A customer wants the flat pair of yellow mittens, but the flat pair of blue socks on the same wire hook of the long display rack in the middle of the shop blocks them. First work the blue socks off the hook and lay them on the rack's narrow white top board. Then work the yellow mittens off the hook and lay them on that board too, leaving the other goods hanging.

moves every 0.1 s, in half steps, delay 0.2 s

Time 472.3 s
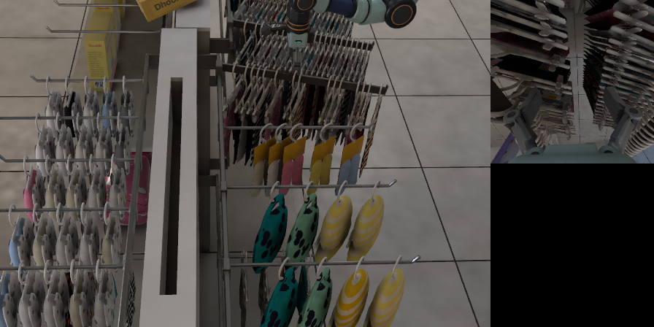C542 R551783679500600500498500600096e623742698

hold
R507492510500496504500
R517480525502490513500
R538468533504482518500
R555462527506476522500
R568466507506470522500
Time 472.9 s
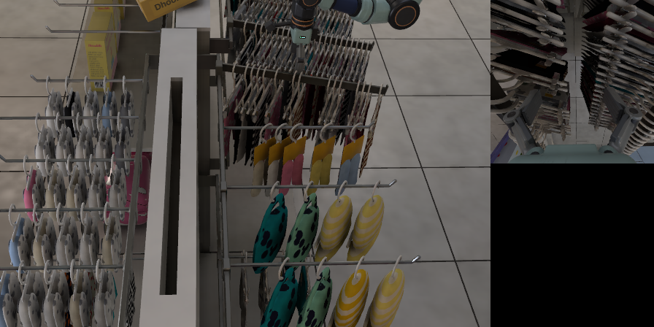C542 R553780683494600501493499600096e626744699

R574472488504466518500
R577478472502462514500
R577482461503462512500
R575484453502462508500
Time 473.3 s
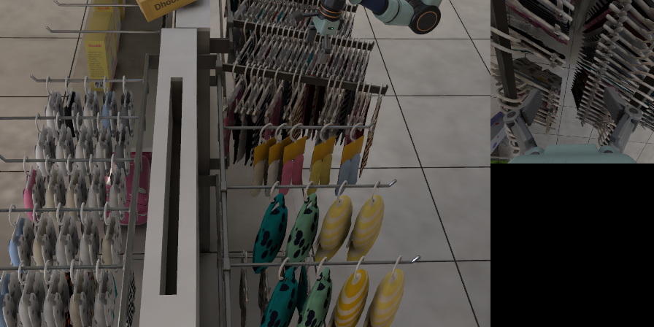C542 R568773683479598500471493596096e643750702

R573486449501460506460
R573490449500460504460
R578492449500458504460
R578490451499458503460
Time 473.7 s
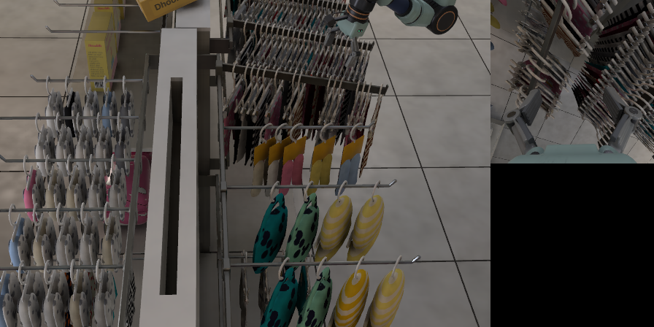C542 R583770673472596495447489584093e657752706

R575488453499460503470
R562488459498464501500
R550490469498472501500
R530494483500482500500
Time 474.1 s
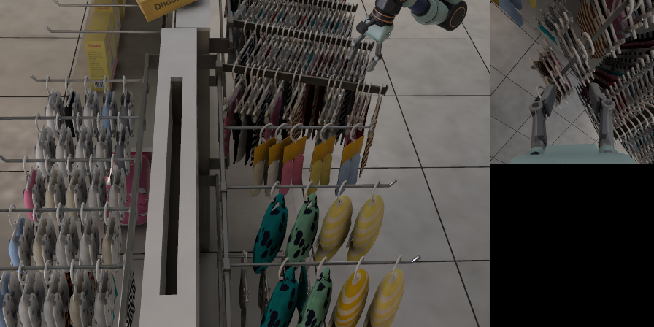C542 R599767663472595487425486565056e665752711

R514498493499492498500
hold
hold
hold
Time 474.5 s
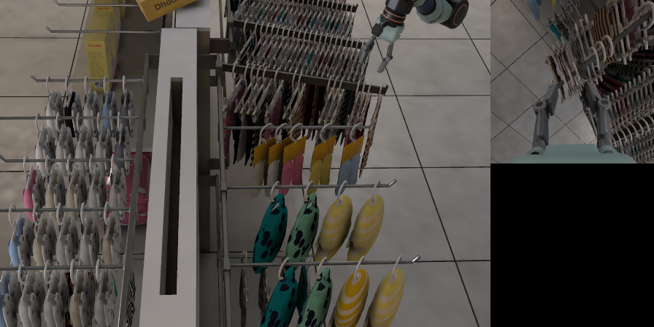C542 R604766660473595484419487557048e667751713

hold
B501500501
B504499506
B509498516
B515496527
B522495537
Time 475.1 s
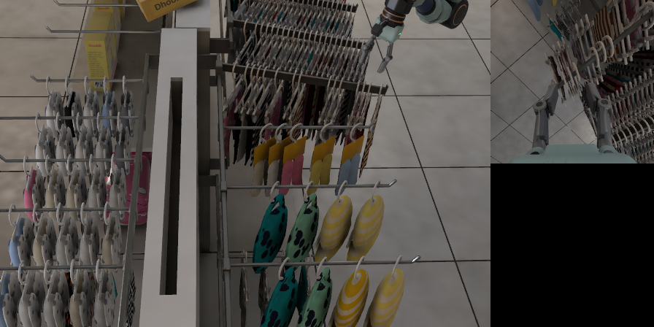C542 R604766660474595484419487557048e666751713

B528494546
B533494555
B538493565
B542492571
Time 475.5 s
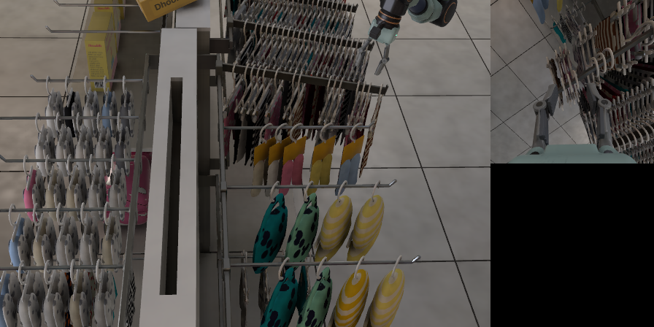C542 R600766656475595481413487548048e657751716

B544492575
B546492578
B547492580
B549492582
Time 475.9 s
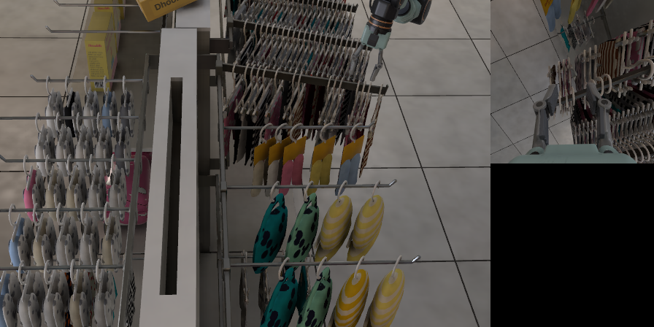C542 R595766647480595477405487529048e638751717

B548492581
B546492578
B545492576
B541492568
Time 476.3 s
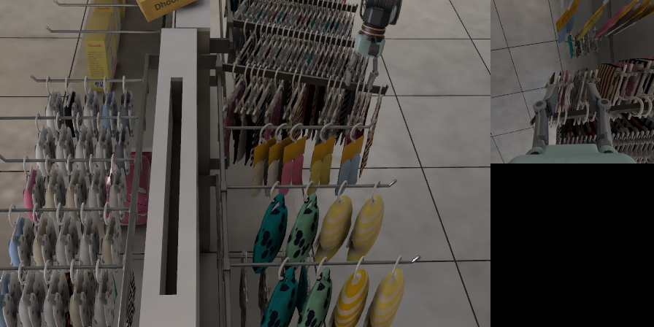C542 R591766635486595472401487506048e617751713

B537493562
B532494555
B527495547
B521495537
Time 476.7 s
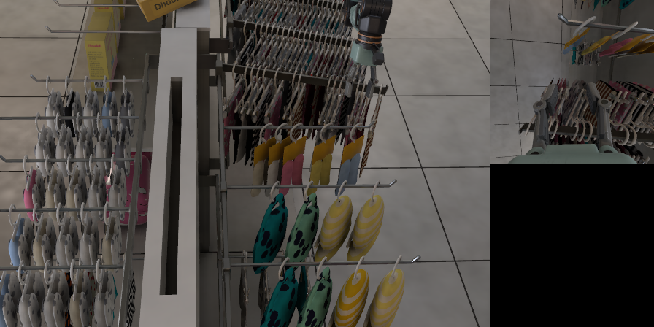C542 R589766624492595470402487485048e598751706

B515496526
B510498516
hold
hold
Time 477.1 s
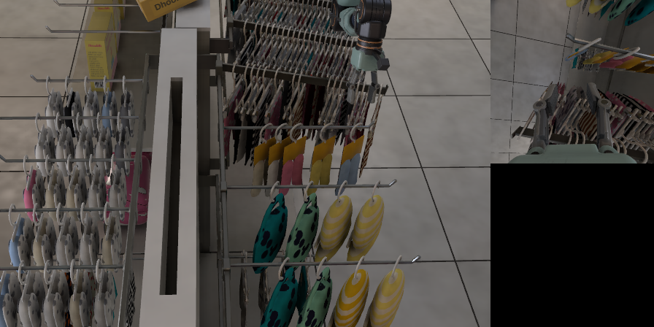C542 R590766618495595469404487474048e589751701

hold
hold
R504502500501492506500
R507506501503484512500
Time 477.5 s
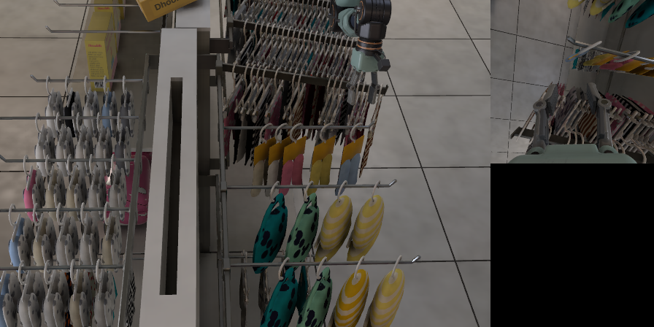C542 R590766617496595469405487473048e589751700

R511508499504476518500
R512508501505470520500
R514508502507468523500
R512510501507470523500
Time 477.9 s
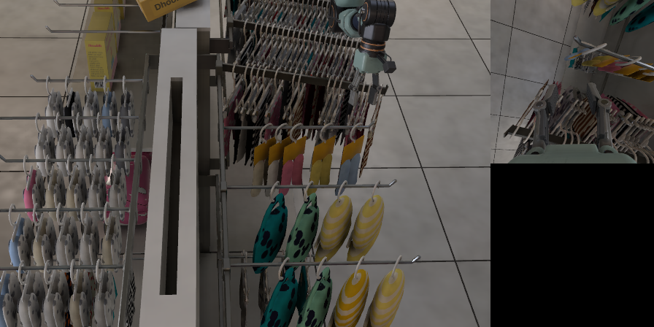C542 R591767617492595470409481463048e588751699

R512510501507470523500
R510510502507470523500
R510510502507470523500
R509510500507468523500
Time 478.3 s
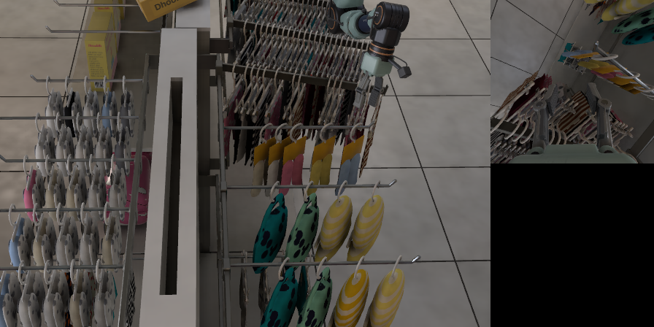C542 R594769618482594472425468442048e587752698

R509510500508470525500
R507510501508470525500
R507508501508472525500
R507510501508472525500
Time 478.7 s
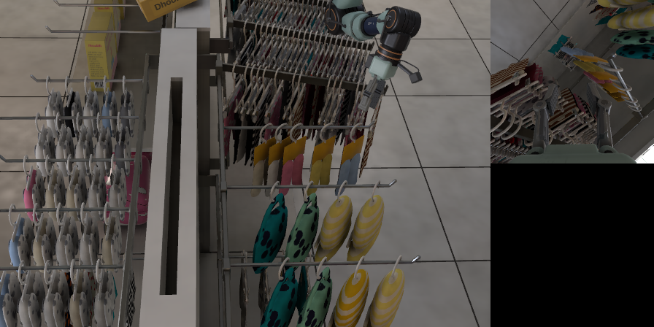C542 R596771618471592472446460426048e587752698

R508510498508472525500
R506510499508472525500
R506508499509472527500
R504508498509474527500
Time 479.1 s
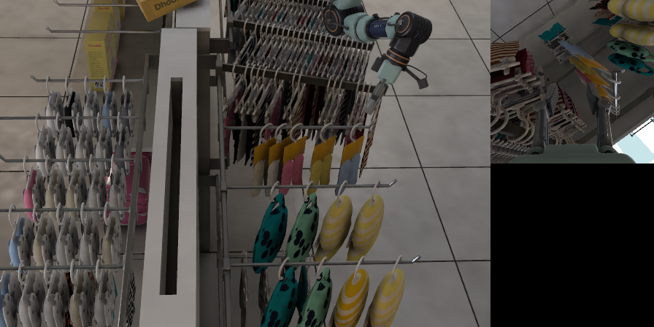C542 R597773618462587470468457416048e586752697

R505508497509472527500
R507508497509472527500
R507508497507474528500
R506510495507476528500
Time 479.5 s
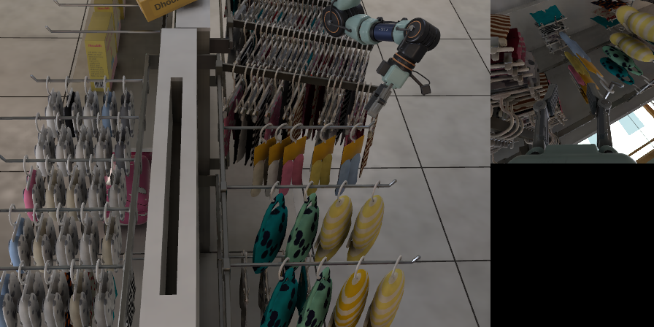C542 R598775617451581467494459409048e586752697

R506510495509474529500
R508510494509474529500
R506510495507474528500
R505510493508474530500
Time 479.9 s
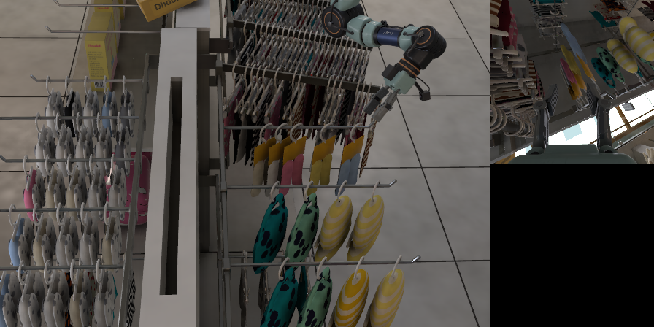C542 R600777616441570460524468408048e585752696

R507510492508476530500
R511510490507476528500
R512512492508474530500
R512512492509476529500
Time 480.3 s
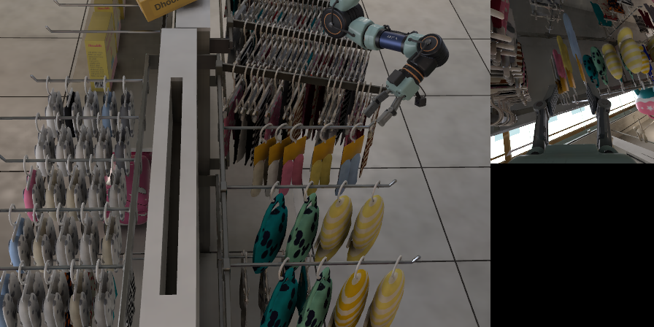C542 R601779615436561454543479412048e585752696

R510510493507482523500
R506508495505486515500
R504504498502492508500
hold
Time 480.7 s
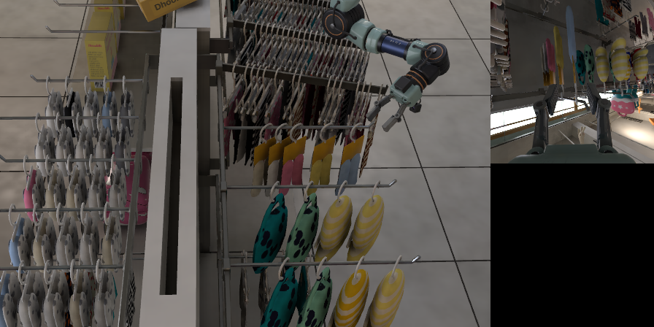C542 R604782613432549445562497421048e585752695

hold
hold
R490506494502500499490
R480514485
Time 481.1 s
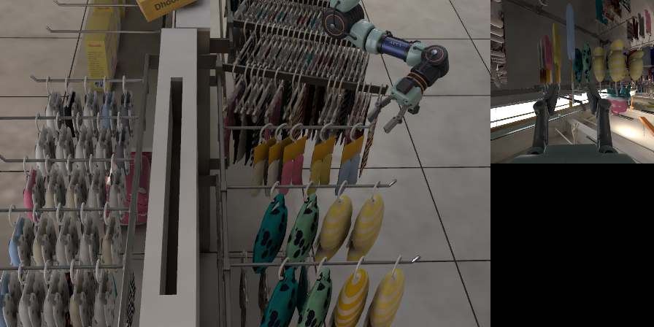C542 R605782613433547443565500424048e585752695

R469522477
R464524475
R465524474
R472520478
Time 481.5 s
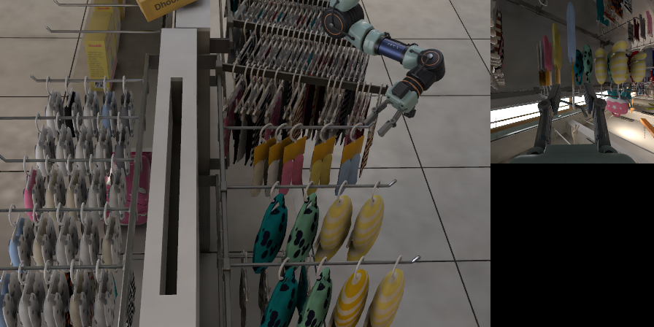C542 R601785610433548443564500424038e585752696

R479518479
R481516483
R489508490
hold
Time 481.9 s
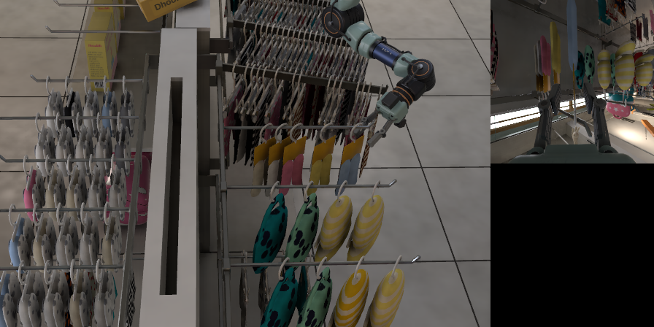C542 R594790605433548443564500424038e585752696

hold
R500500500500500500462
hold
hold
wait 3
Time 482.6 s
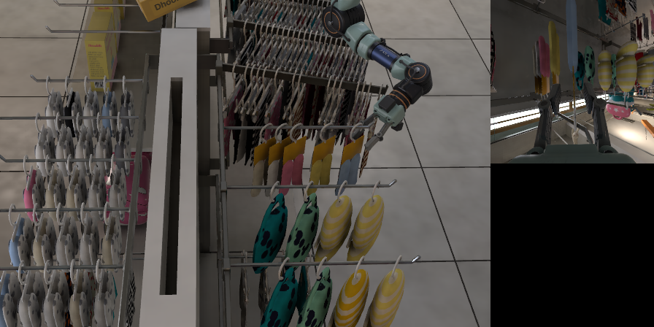C542 R593791604433548443565500424038e585752696

hold
hold
hold
hold
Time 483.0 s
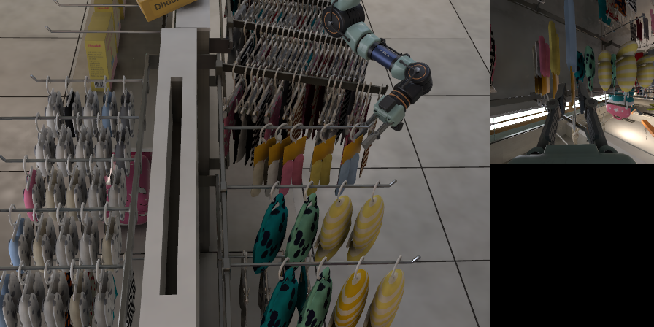C542 R593791604433548443565500424017e585752696

hold
hold
R513490500
R526480499
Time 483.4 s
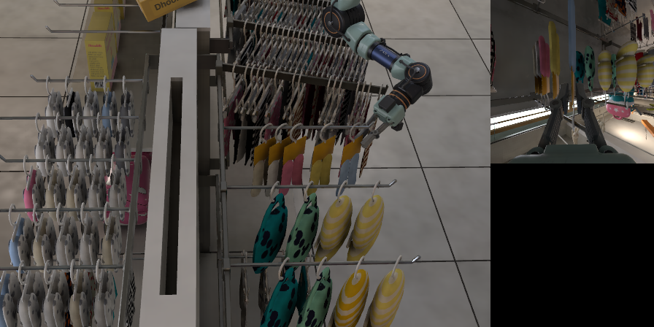C542 R593791604433548443564500424011e585752696

R535474499499500503500
R538472500
R542470500
R548470499
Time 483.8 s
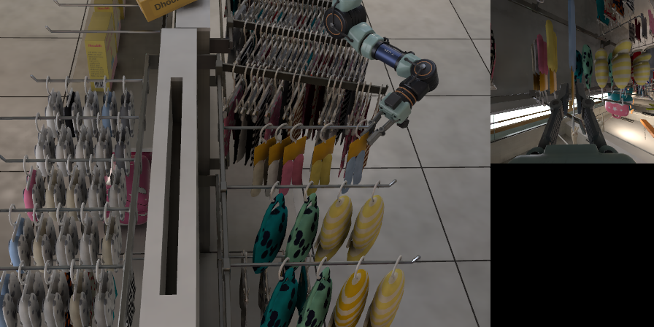C542 R597787604433547443565500424011e587752694

R557470499497500499500
R563470501495502498500
R546464502485508496500
R521454501474512492500
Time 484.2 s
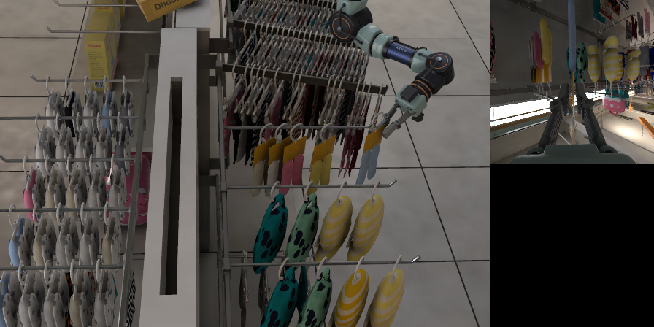C542 R608781604432546443565500424011e591752690

R504450500467514492500
R502450499465516492500
R502450499465516492500
R500448500465516492500
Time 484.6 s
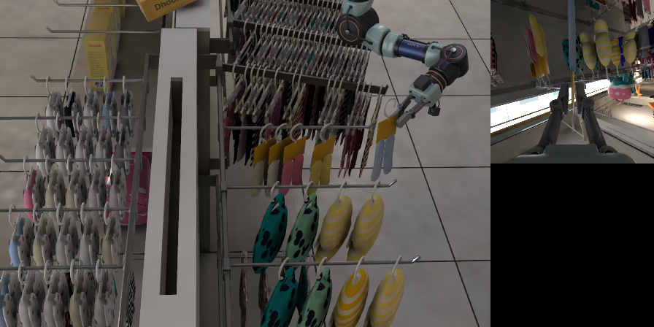C542 R614773604431542441560487421011e595751687

R498448501465516492500
R500450500465516492500
R495452498465514492500
R488452494464516491500
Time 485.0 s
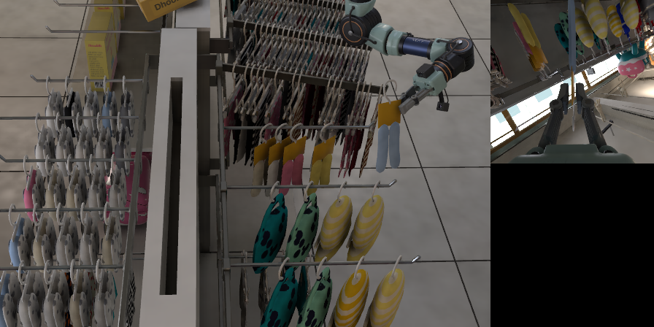C542 R614761604426530440547460421011e597751686

R475454490465516492500
R467456483465516492500
R451460477465514492500
R437464471465514492500
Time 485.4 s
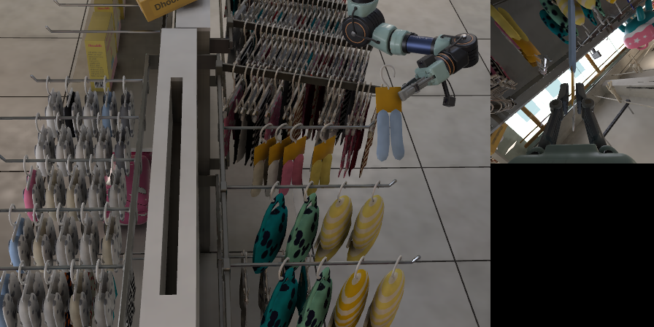C542 R611751603421520443535438430011e599751684

R421470465467514492500
R408474458467516492500
R401476457465516492500
R399474456465514492500
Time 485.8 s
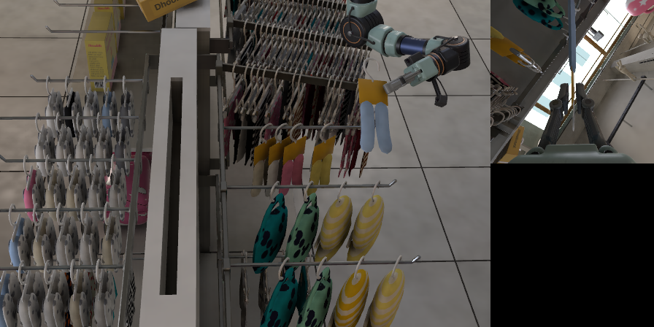C542 R598743597416512448524421444011e597751683

R400476455467512492500
R402480454468512493500
R402486454471512494500
R400490455474512492500
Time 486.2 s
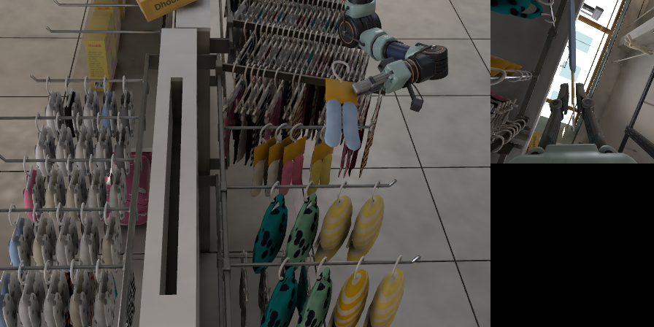C542 R577738588411505456513408463011e595751680

R402494454477510493500
R404498453480506496500
R404504453485504496500
R400506453487504495500
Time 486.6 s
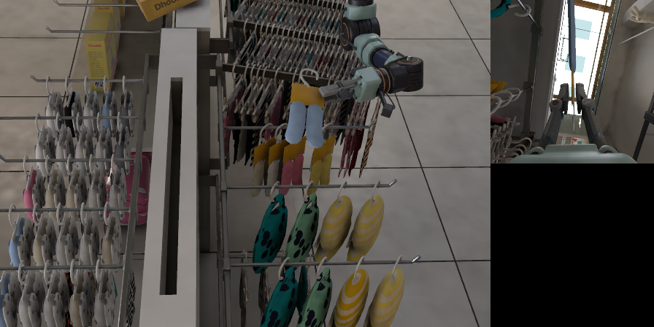C542 R556735578407501464506402481011e593749672

R399510451489504496500
R402512454492502497500
R404512453494502496500
R404510453494502496500
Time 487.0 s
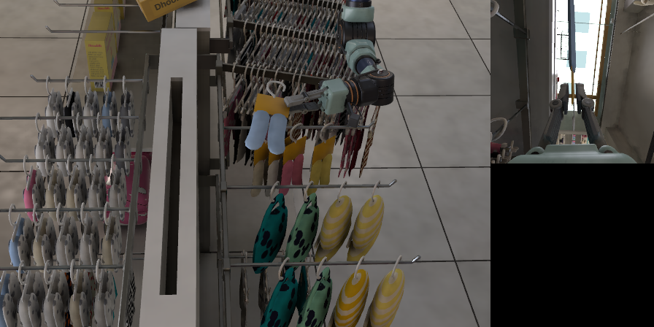C542 R535736568405500467503400492011e589747663

R407512454492502497500
R403514456492502497500
R400520464
R406522475498500496500
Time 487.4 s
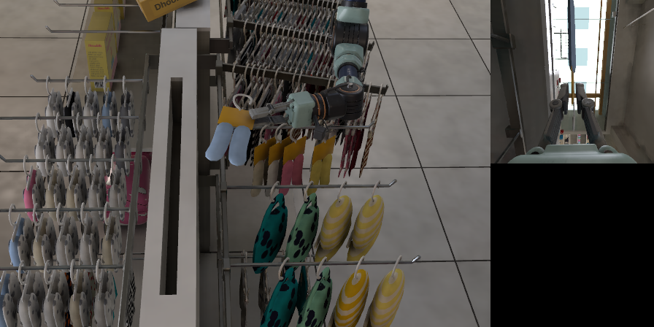C542 R515738558405499470502400497011e582742651

R422522486
R446516493
R473512500
R491506500
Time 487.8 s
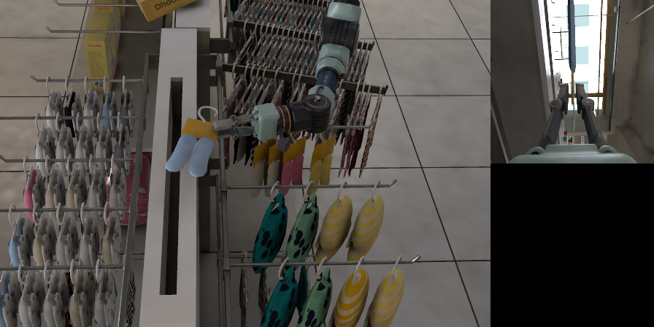C542 R495742553404499471501400500011e573735642

hold
hold
R495510498498500501500
R487522495498498501500
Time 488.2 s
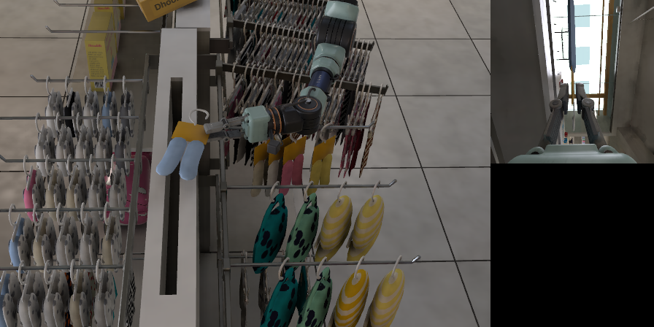C542 R491744552404500471500400500011e572734641

R483528497
R486530498
R493530499
R497524499
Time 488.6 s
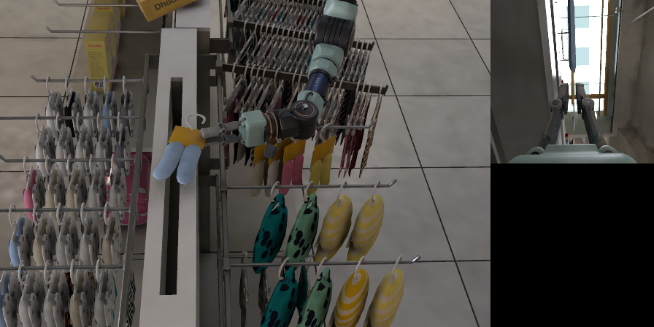C542 R489747552405499470501400500011e570732640

R501514502
R501504502500500500522
R500500500
hold
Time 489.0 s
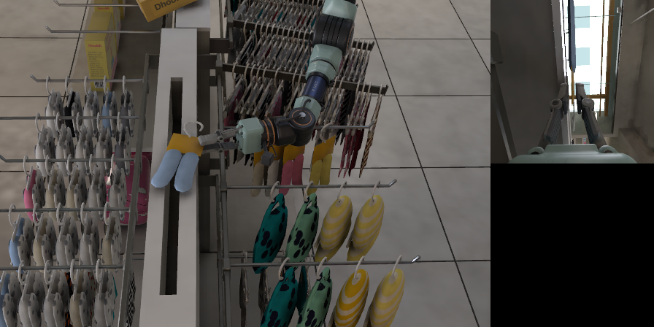C542 R488752552405500470500400500011e569731638

hold
hold
hold
hold
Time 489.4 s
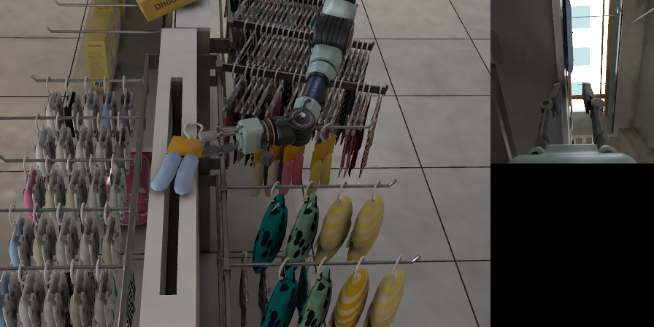C542 R488752552405499470501400500033e569731638

hold
R520500495
R543498493500500500514
R574494493504498500500
R592490502509496500500
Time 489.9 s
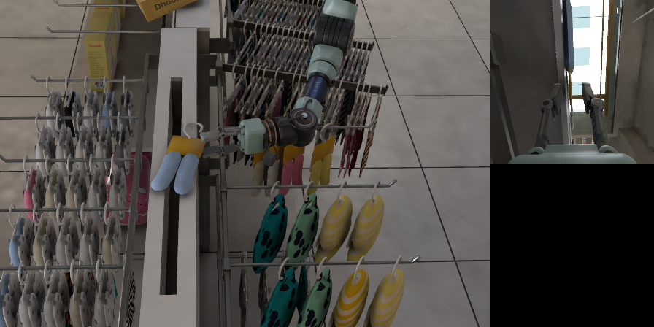C542 R489752552405499470501400500033e570731638

R599484525517494503500
R591480550523490507500
R586480563527488509500
R585480566529488510500
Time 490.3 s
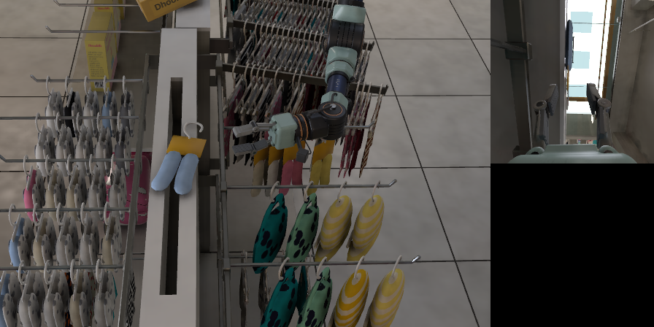C542 R510749554406502466501400491047e579738646

R584484564529488510500
R587488565532486511500
R584494564535486512500
R574500557535486512500
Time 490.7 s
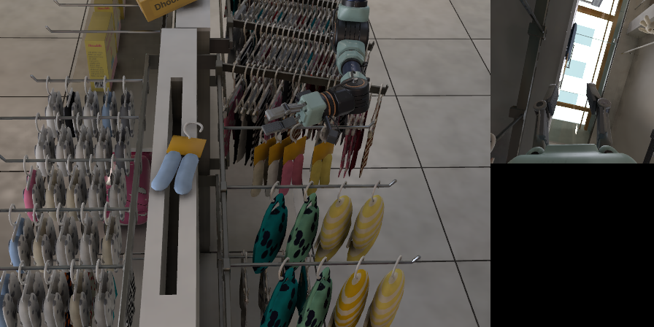C542 R526746566409504459508404473047e586748666

R572506556534484510500
R570512557536484509500
R567514556537486511500
R565514553534486510500
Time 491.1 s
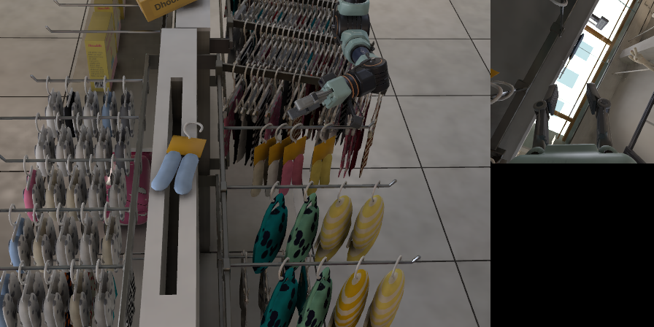C542 R545746580415511449520416449047e589751683

R565514553534486510500
R565516553536486509500
R568516554536484509500
R565514553536484509500
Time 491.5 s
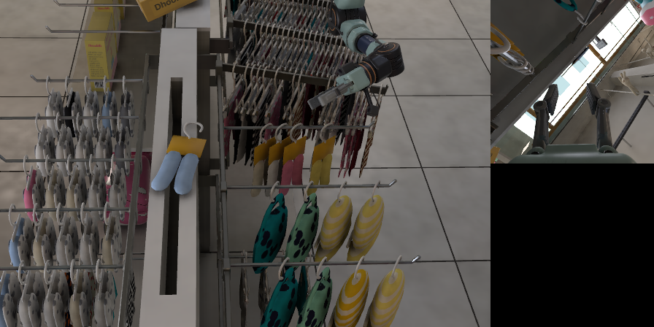C542 R559749592420518444532434432047e588752697

R567516552536484509500
R568518549536486509500
R564526549536486509500
R555534545536486509500
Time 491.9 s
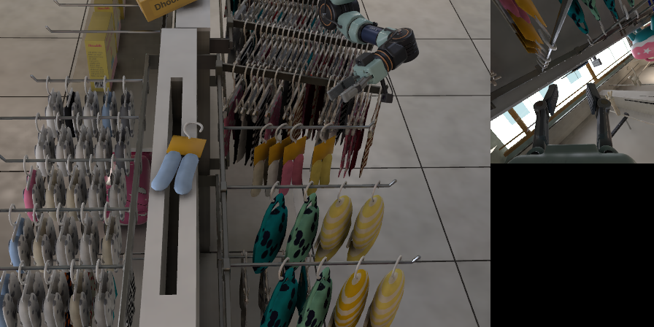C542 R574753603425528440545455423047e583751704

R543554535536486509500
R533576522537486509500
R516594510535486508500
R502600504530486508500
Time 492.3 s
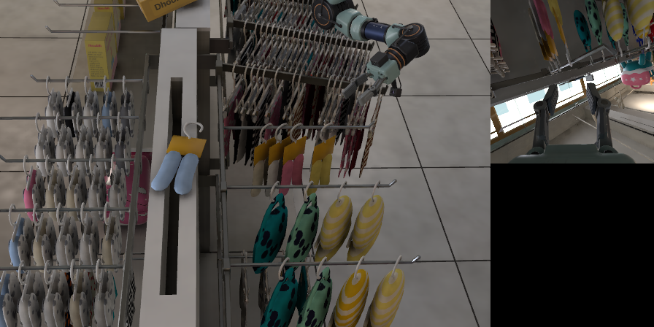C542 R585761612429538441556479420047e579750705

R496584500524490504500
R496560497517494503500
R499530498509496500500
R500510500
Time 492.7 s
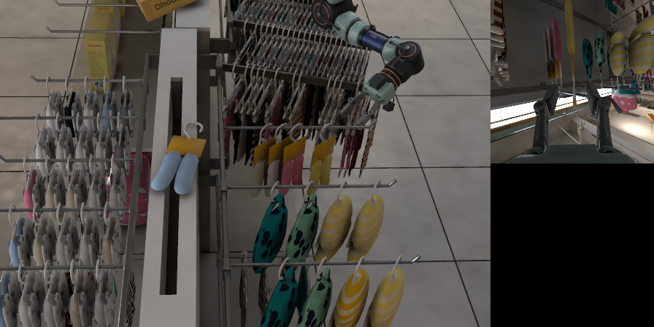C542 R586780612431546443563498422047e578750706

hold
hold
hold
hold
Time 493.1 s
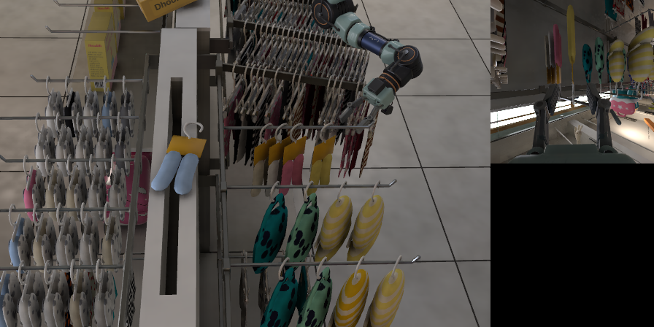C542 R586782612432547444564500423047e578750706

R491506491500500500490
R480514481
R469520473
R465524468
R466522472
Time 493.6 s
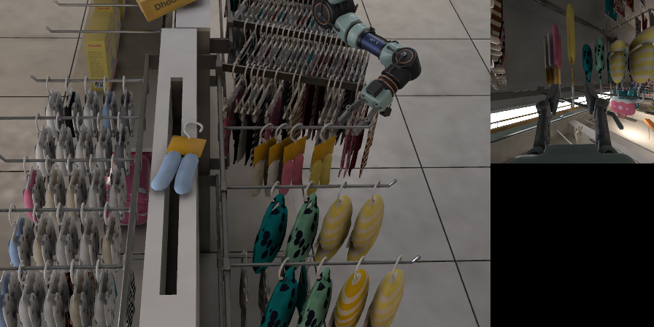C542 R584784610432547444564500423037e579750706

R471520476
R475516481
R481512483
R489508490
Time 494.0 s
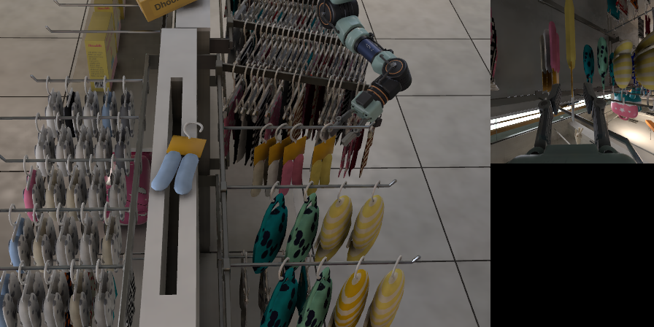C542 R576789604432547444564500423037e583751705

hold
hold
R500500500500498500462
hold
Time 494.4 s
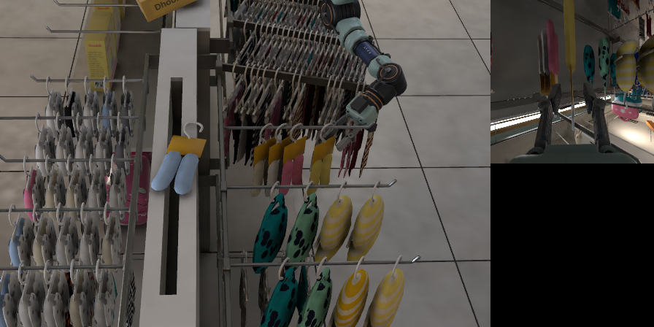C542 R574790602432547444564500423037e584751704

hold
hold
hold
hold
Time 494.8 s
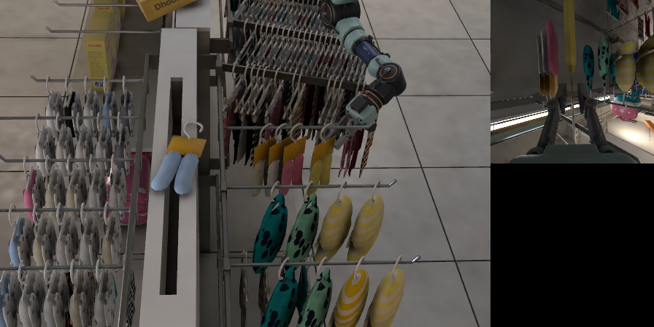C542 R574790602433547443564500424017e584751705

hold
hold
R510488502
R524478504
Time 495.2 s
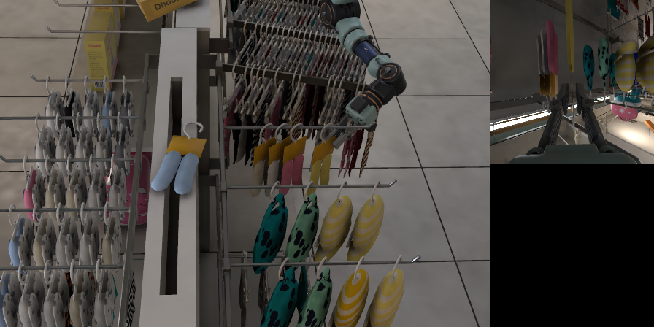C542 R574790602433547443564500424011e584751705

R546480502
R561490502
R572496503
R572500503
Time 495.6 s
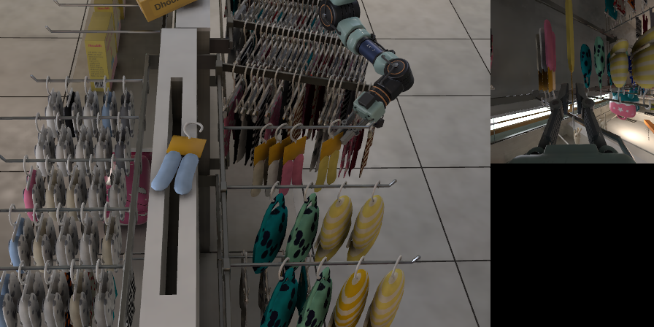C542 R580787602433547443565500424011e583751703

R572496503
R571492499
R562482499
R551476500
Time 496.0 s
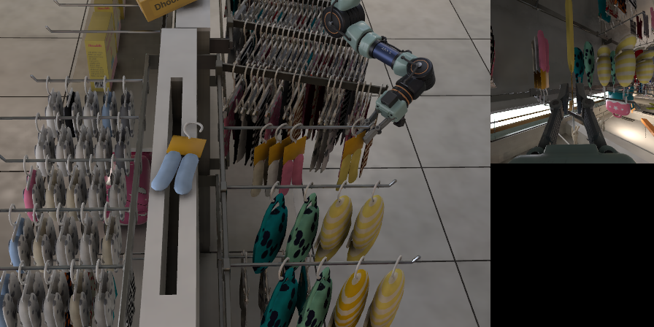C542 R596786603433547443564500424011e586752696

R552474502
R557472499498502501500
R548466499488506499500
R530460499478510495500
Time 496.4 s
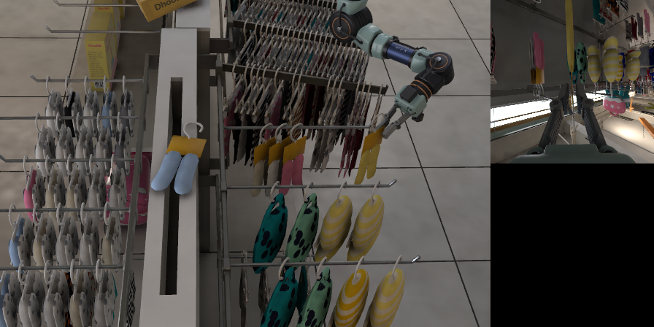C542 R607781604433547443564500424011e590752690

R513456500471512492500
R505452497469514491500
R504450498467516492500
R504448498465516492500
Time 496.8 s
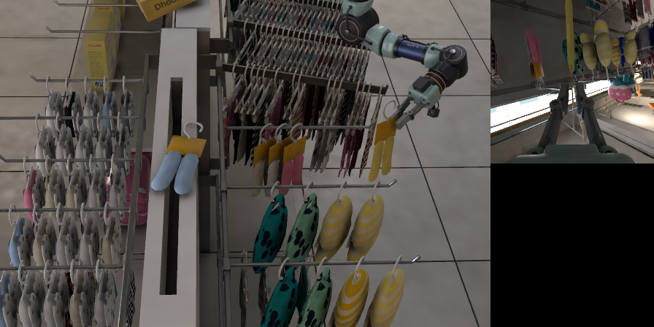C542 R613772603430541441558484420011e595751687

R501448502465516492500
R499448503465516492500
R499448503465516492500
R496452502465514492500
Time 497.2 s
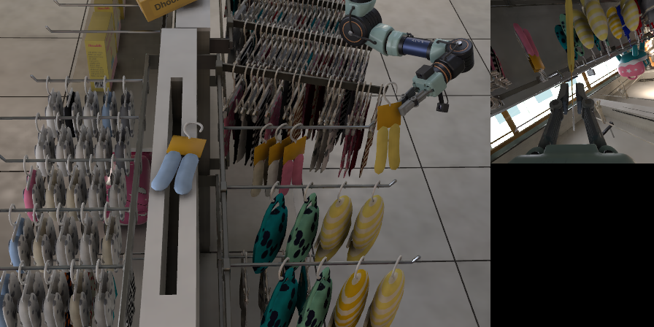C542 R614761603426531440547461421011e597751686

R486456502465514492500
R472458502468516493500
R460460504468516493500
R445464506465516492500
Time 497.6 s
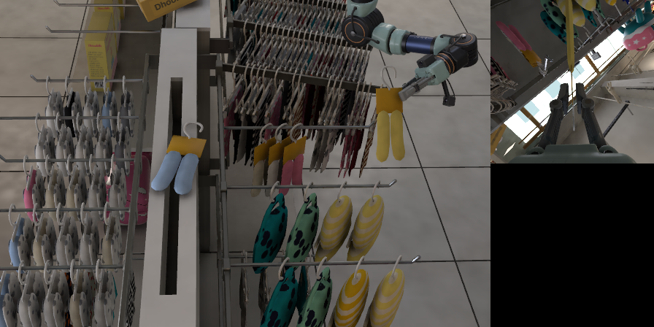C542 R612751604421521442536439429011e598751685

R428472512465514492500
R414474515465516492500
R406476517465516492500
R405476515465514492500
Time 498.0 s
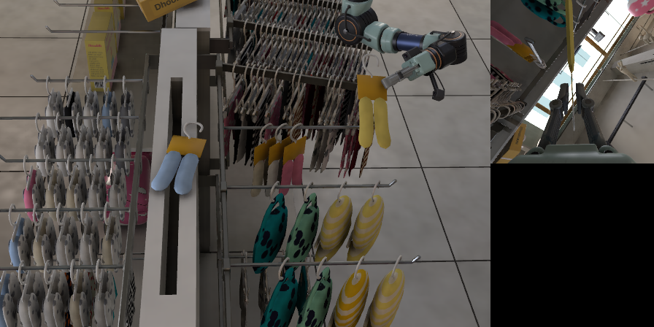C542 R599744606416512447524421443011e594752687

R400476517465514492500
R397476516467516492500
R396480515470514492500
R395484513471512494500
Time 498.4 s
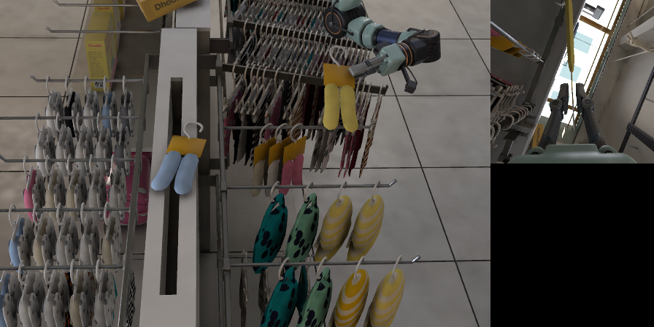C542 R577739609411506455513408463011e586752696

R392490515473512495500
R394494516478510495500
R393498518482508495500
R396504519485506496500
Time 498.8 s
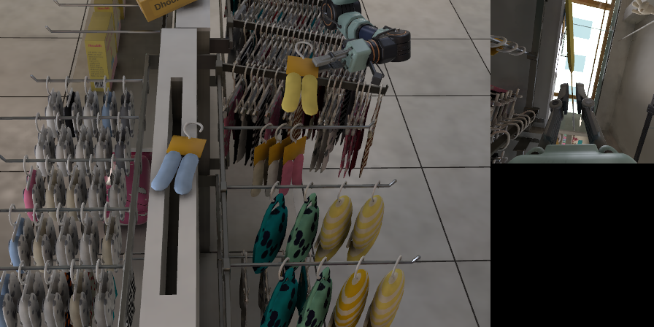C542 R555736612407501463506402482011e584751704

R395506517488506497500
R395508517490504498500
R394510516492504497500
R393512514492504497500
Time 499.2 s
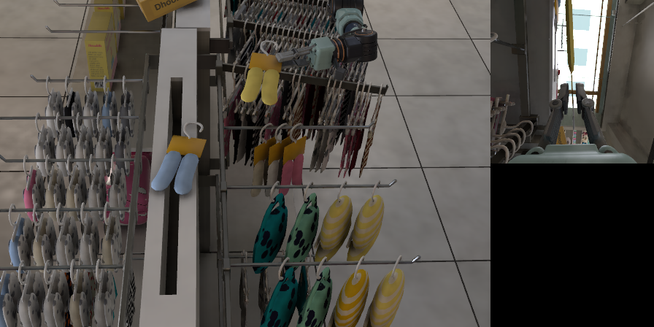C542 R532736616406500467503400492011e589750710

R395510513492504497500
R393512514492502497500
R396518510495502498500
R402522505496502500500
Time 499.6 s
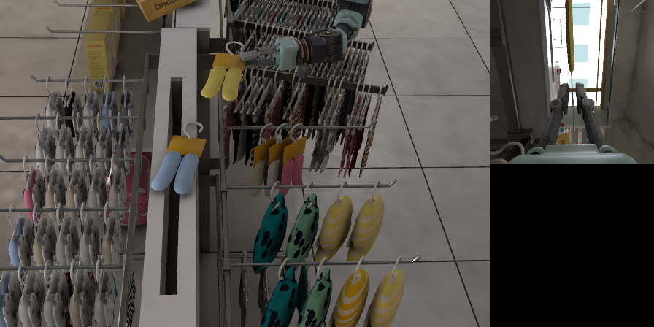C542 R509738619405500469501400498011e595750707

R422522500
R448516498
R472510498
hold
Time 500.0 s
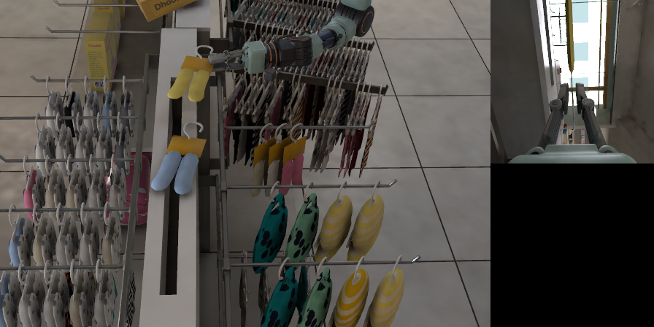C542 R491743620405499470501400500011e593751698

hold
hold
R493512499
R488526497
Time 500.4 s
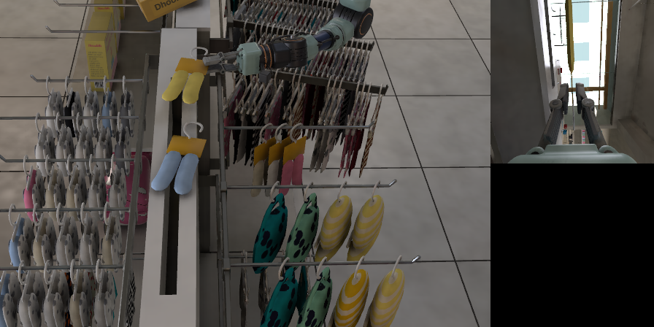C542 R489743619405499470501400500011e592752696

R486536498
R488538499501500497500
R490534498
R496524497
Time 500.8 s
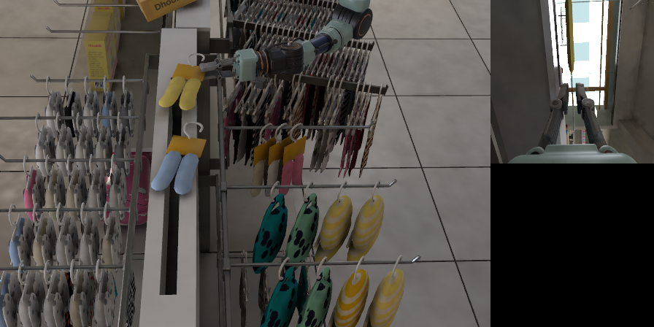C542 R487748619405499470501400500011e591752695

R499514498
R500506500500500500522
hold
hold
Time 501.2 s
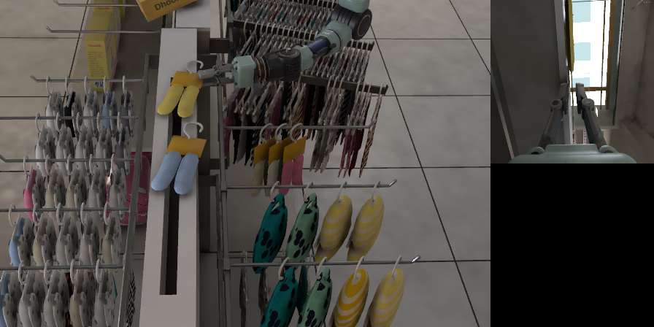C542 R485753619405500470500400500011e591752694

hold
hold
hold
hold
hold
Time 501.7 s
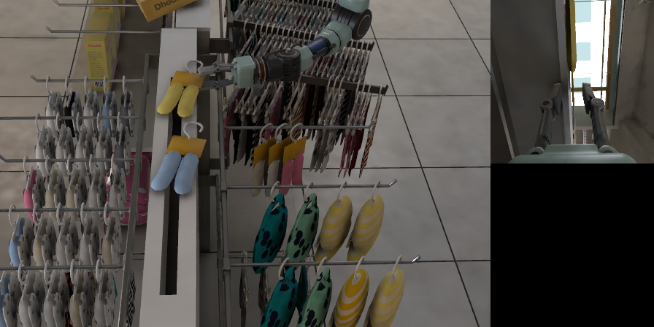C542 R485753619405500470500400500033e591752694

R519496498
R539492494500500500540
R563486492500498500540
R571476490499498503540
R573456489499500503540
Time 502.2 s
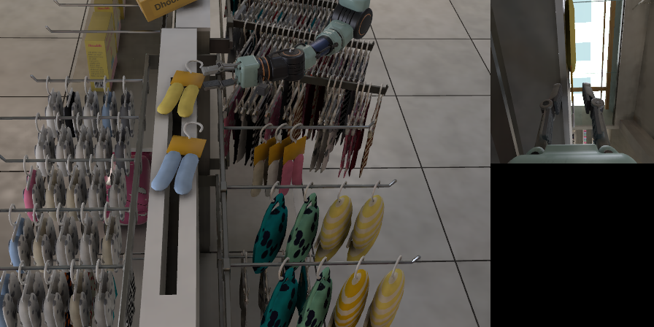C542 R489753618405501470499400500033e592752696

R567438487500500500540
R548442490500500500531
R530458494
R516476497
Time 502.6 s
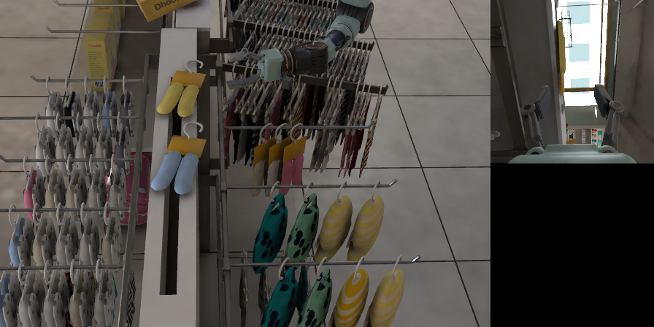C542 R504744616405500470500400500078e594751702

hold
hold
hold
R500498500
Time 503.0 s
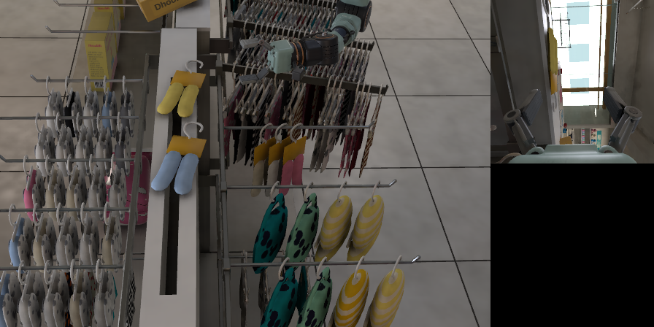C542 R509738615405500470500400500095e593751702

hold
hold
hold
hold
hold
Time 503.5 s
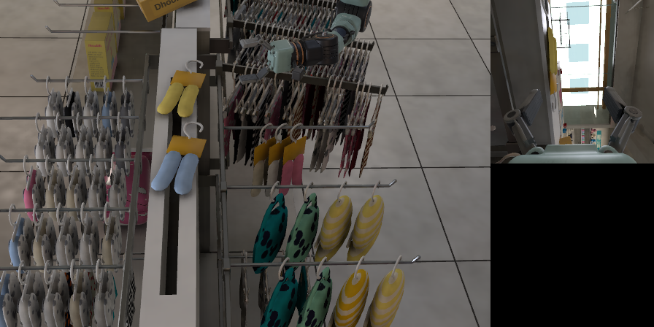C542 R509738615405500470500400500095e593751702

hold
hold
hold
hold
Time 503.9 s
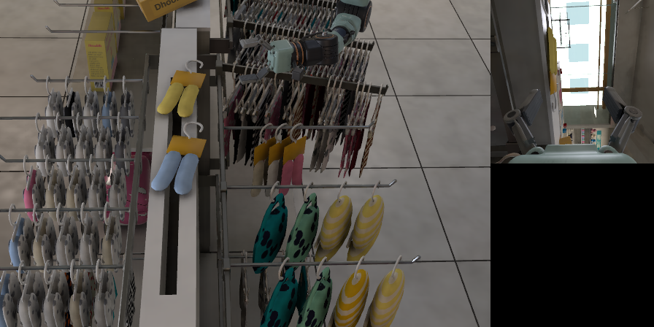C542 R509738615405500470500400500095e593751702

hold
hold
hold
hold
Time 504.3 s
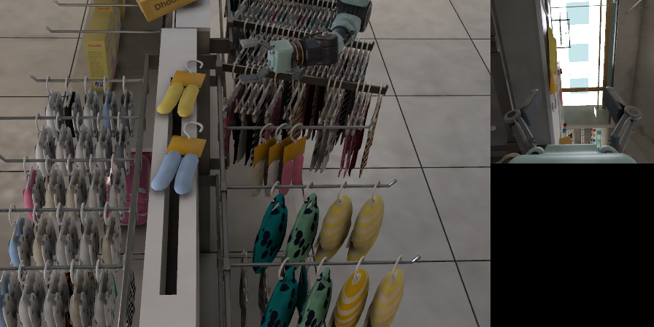C542 R509738615405500470500400500095e593751702

done
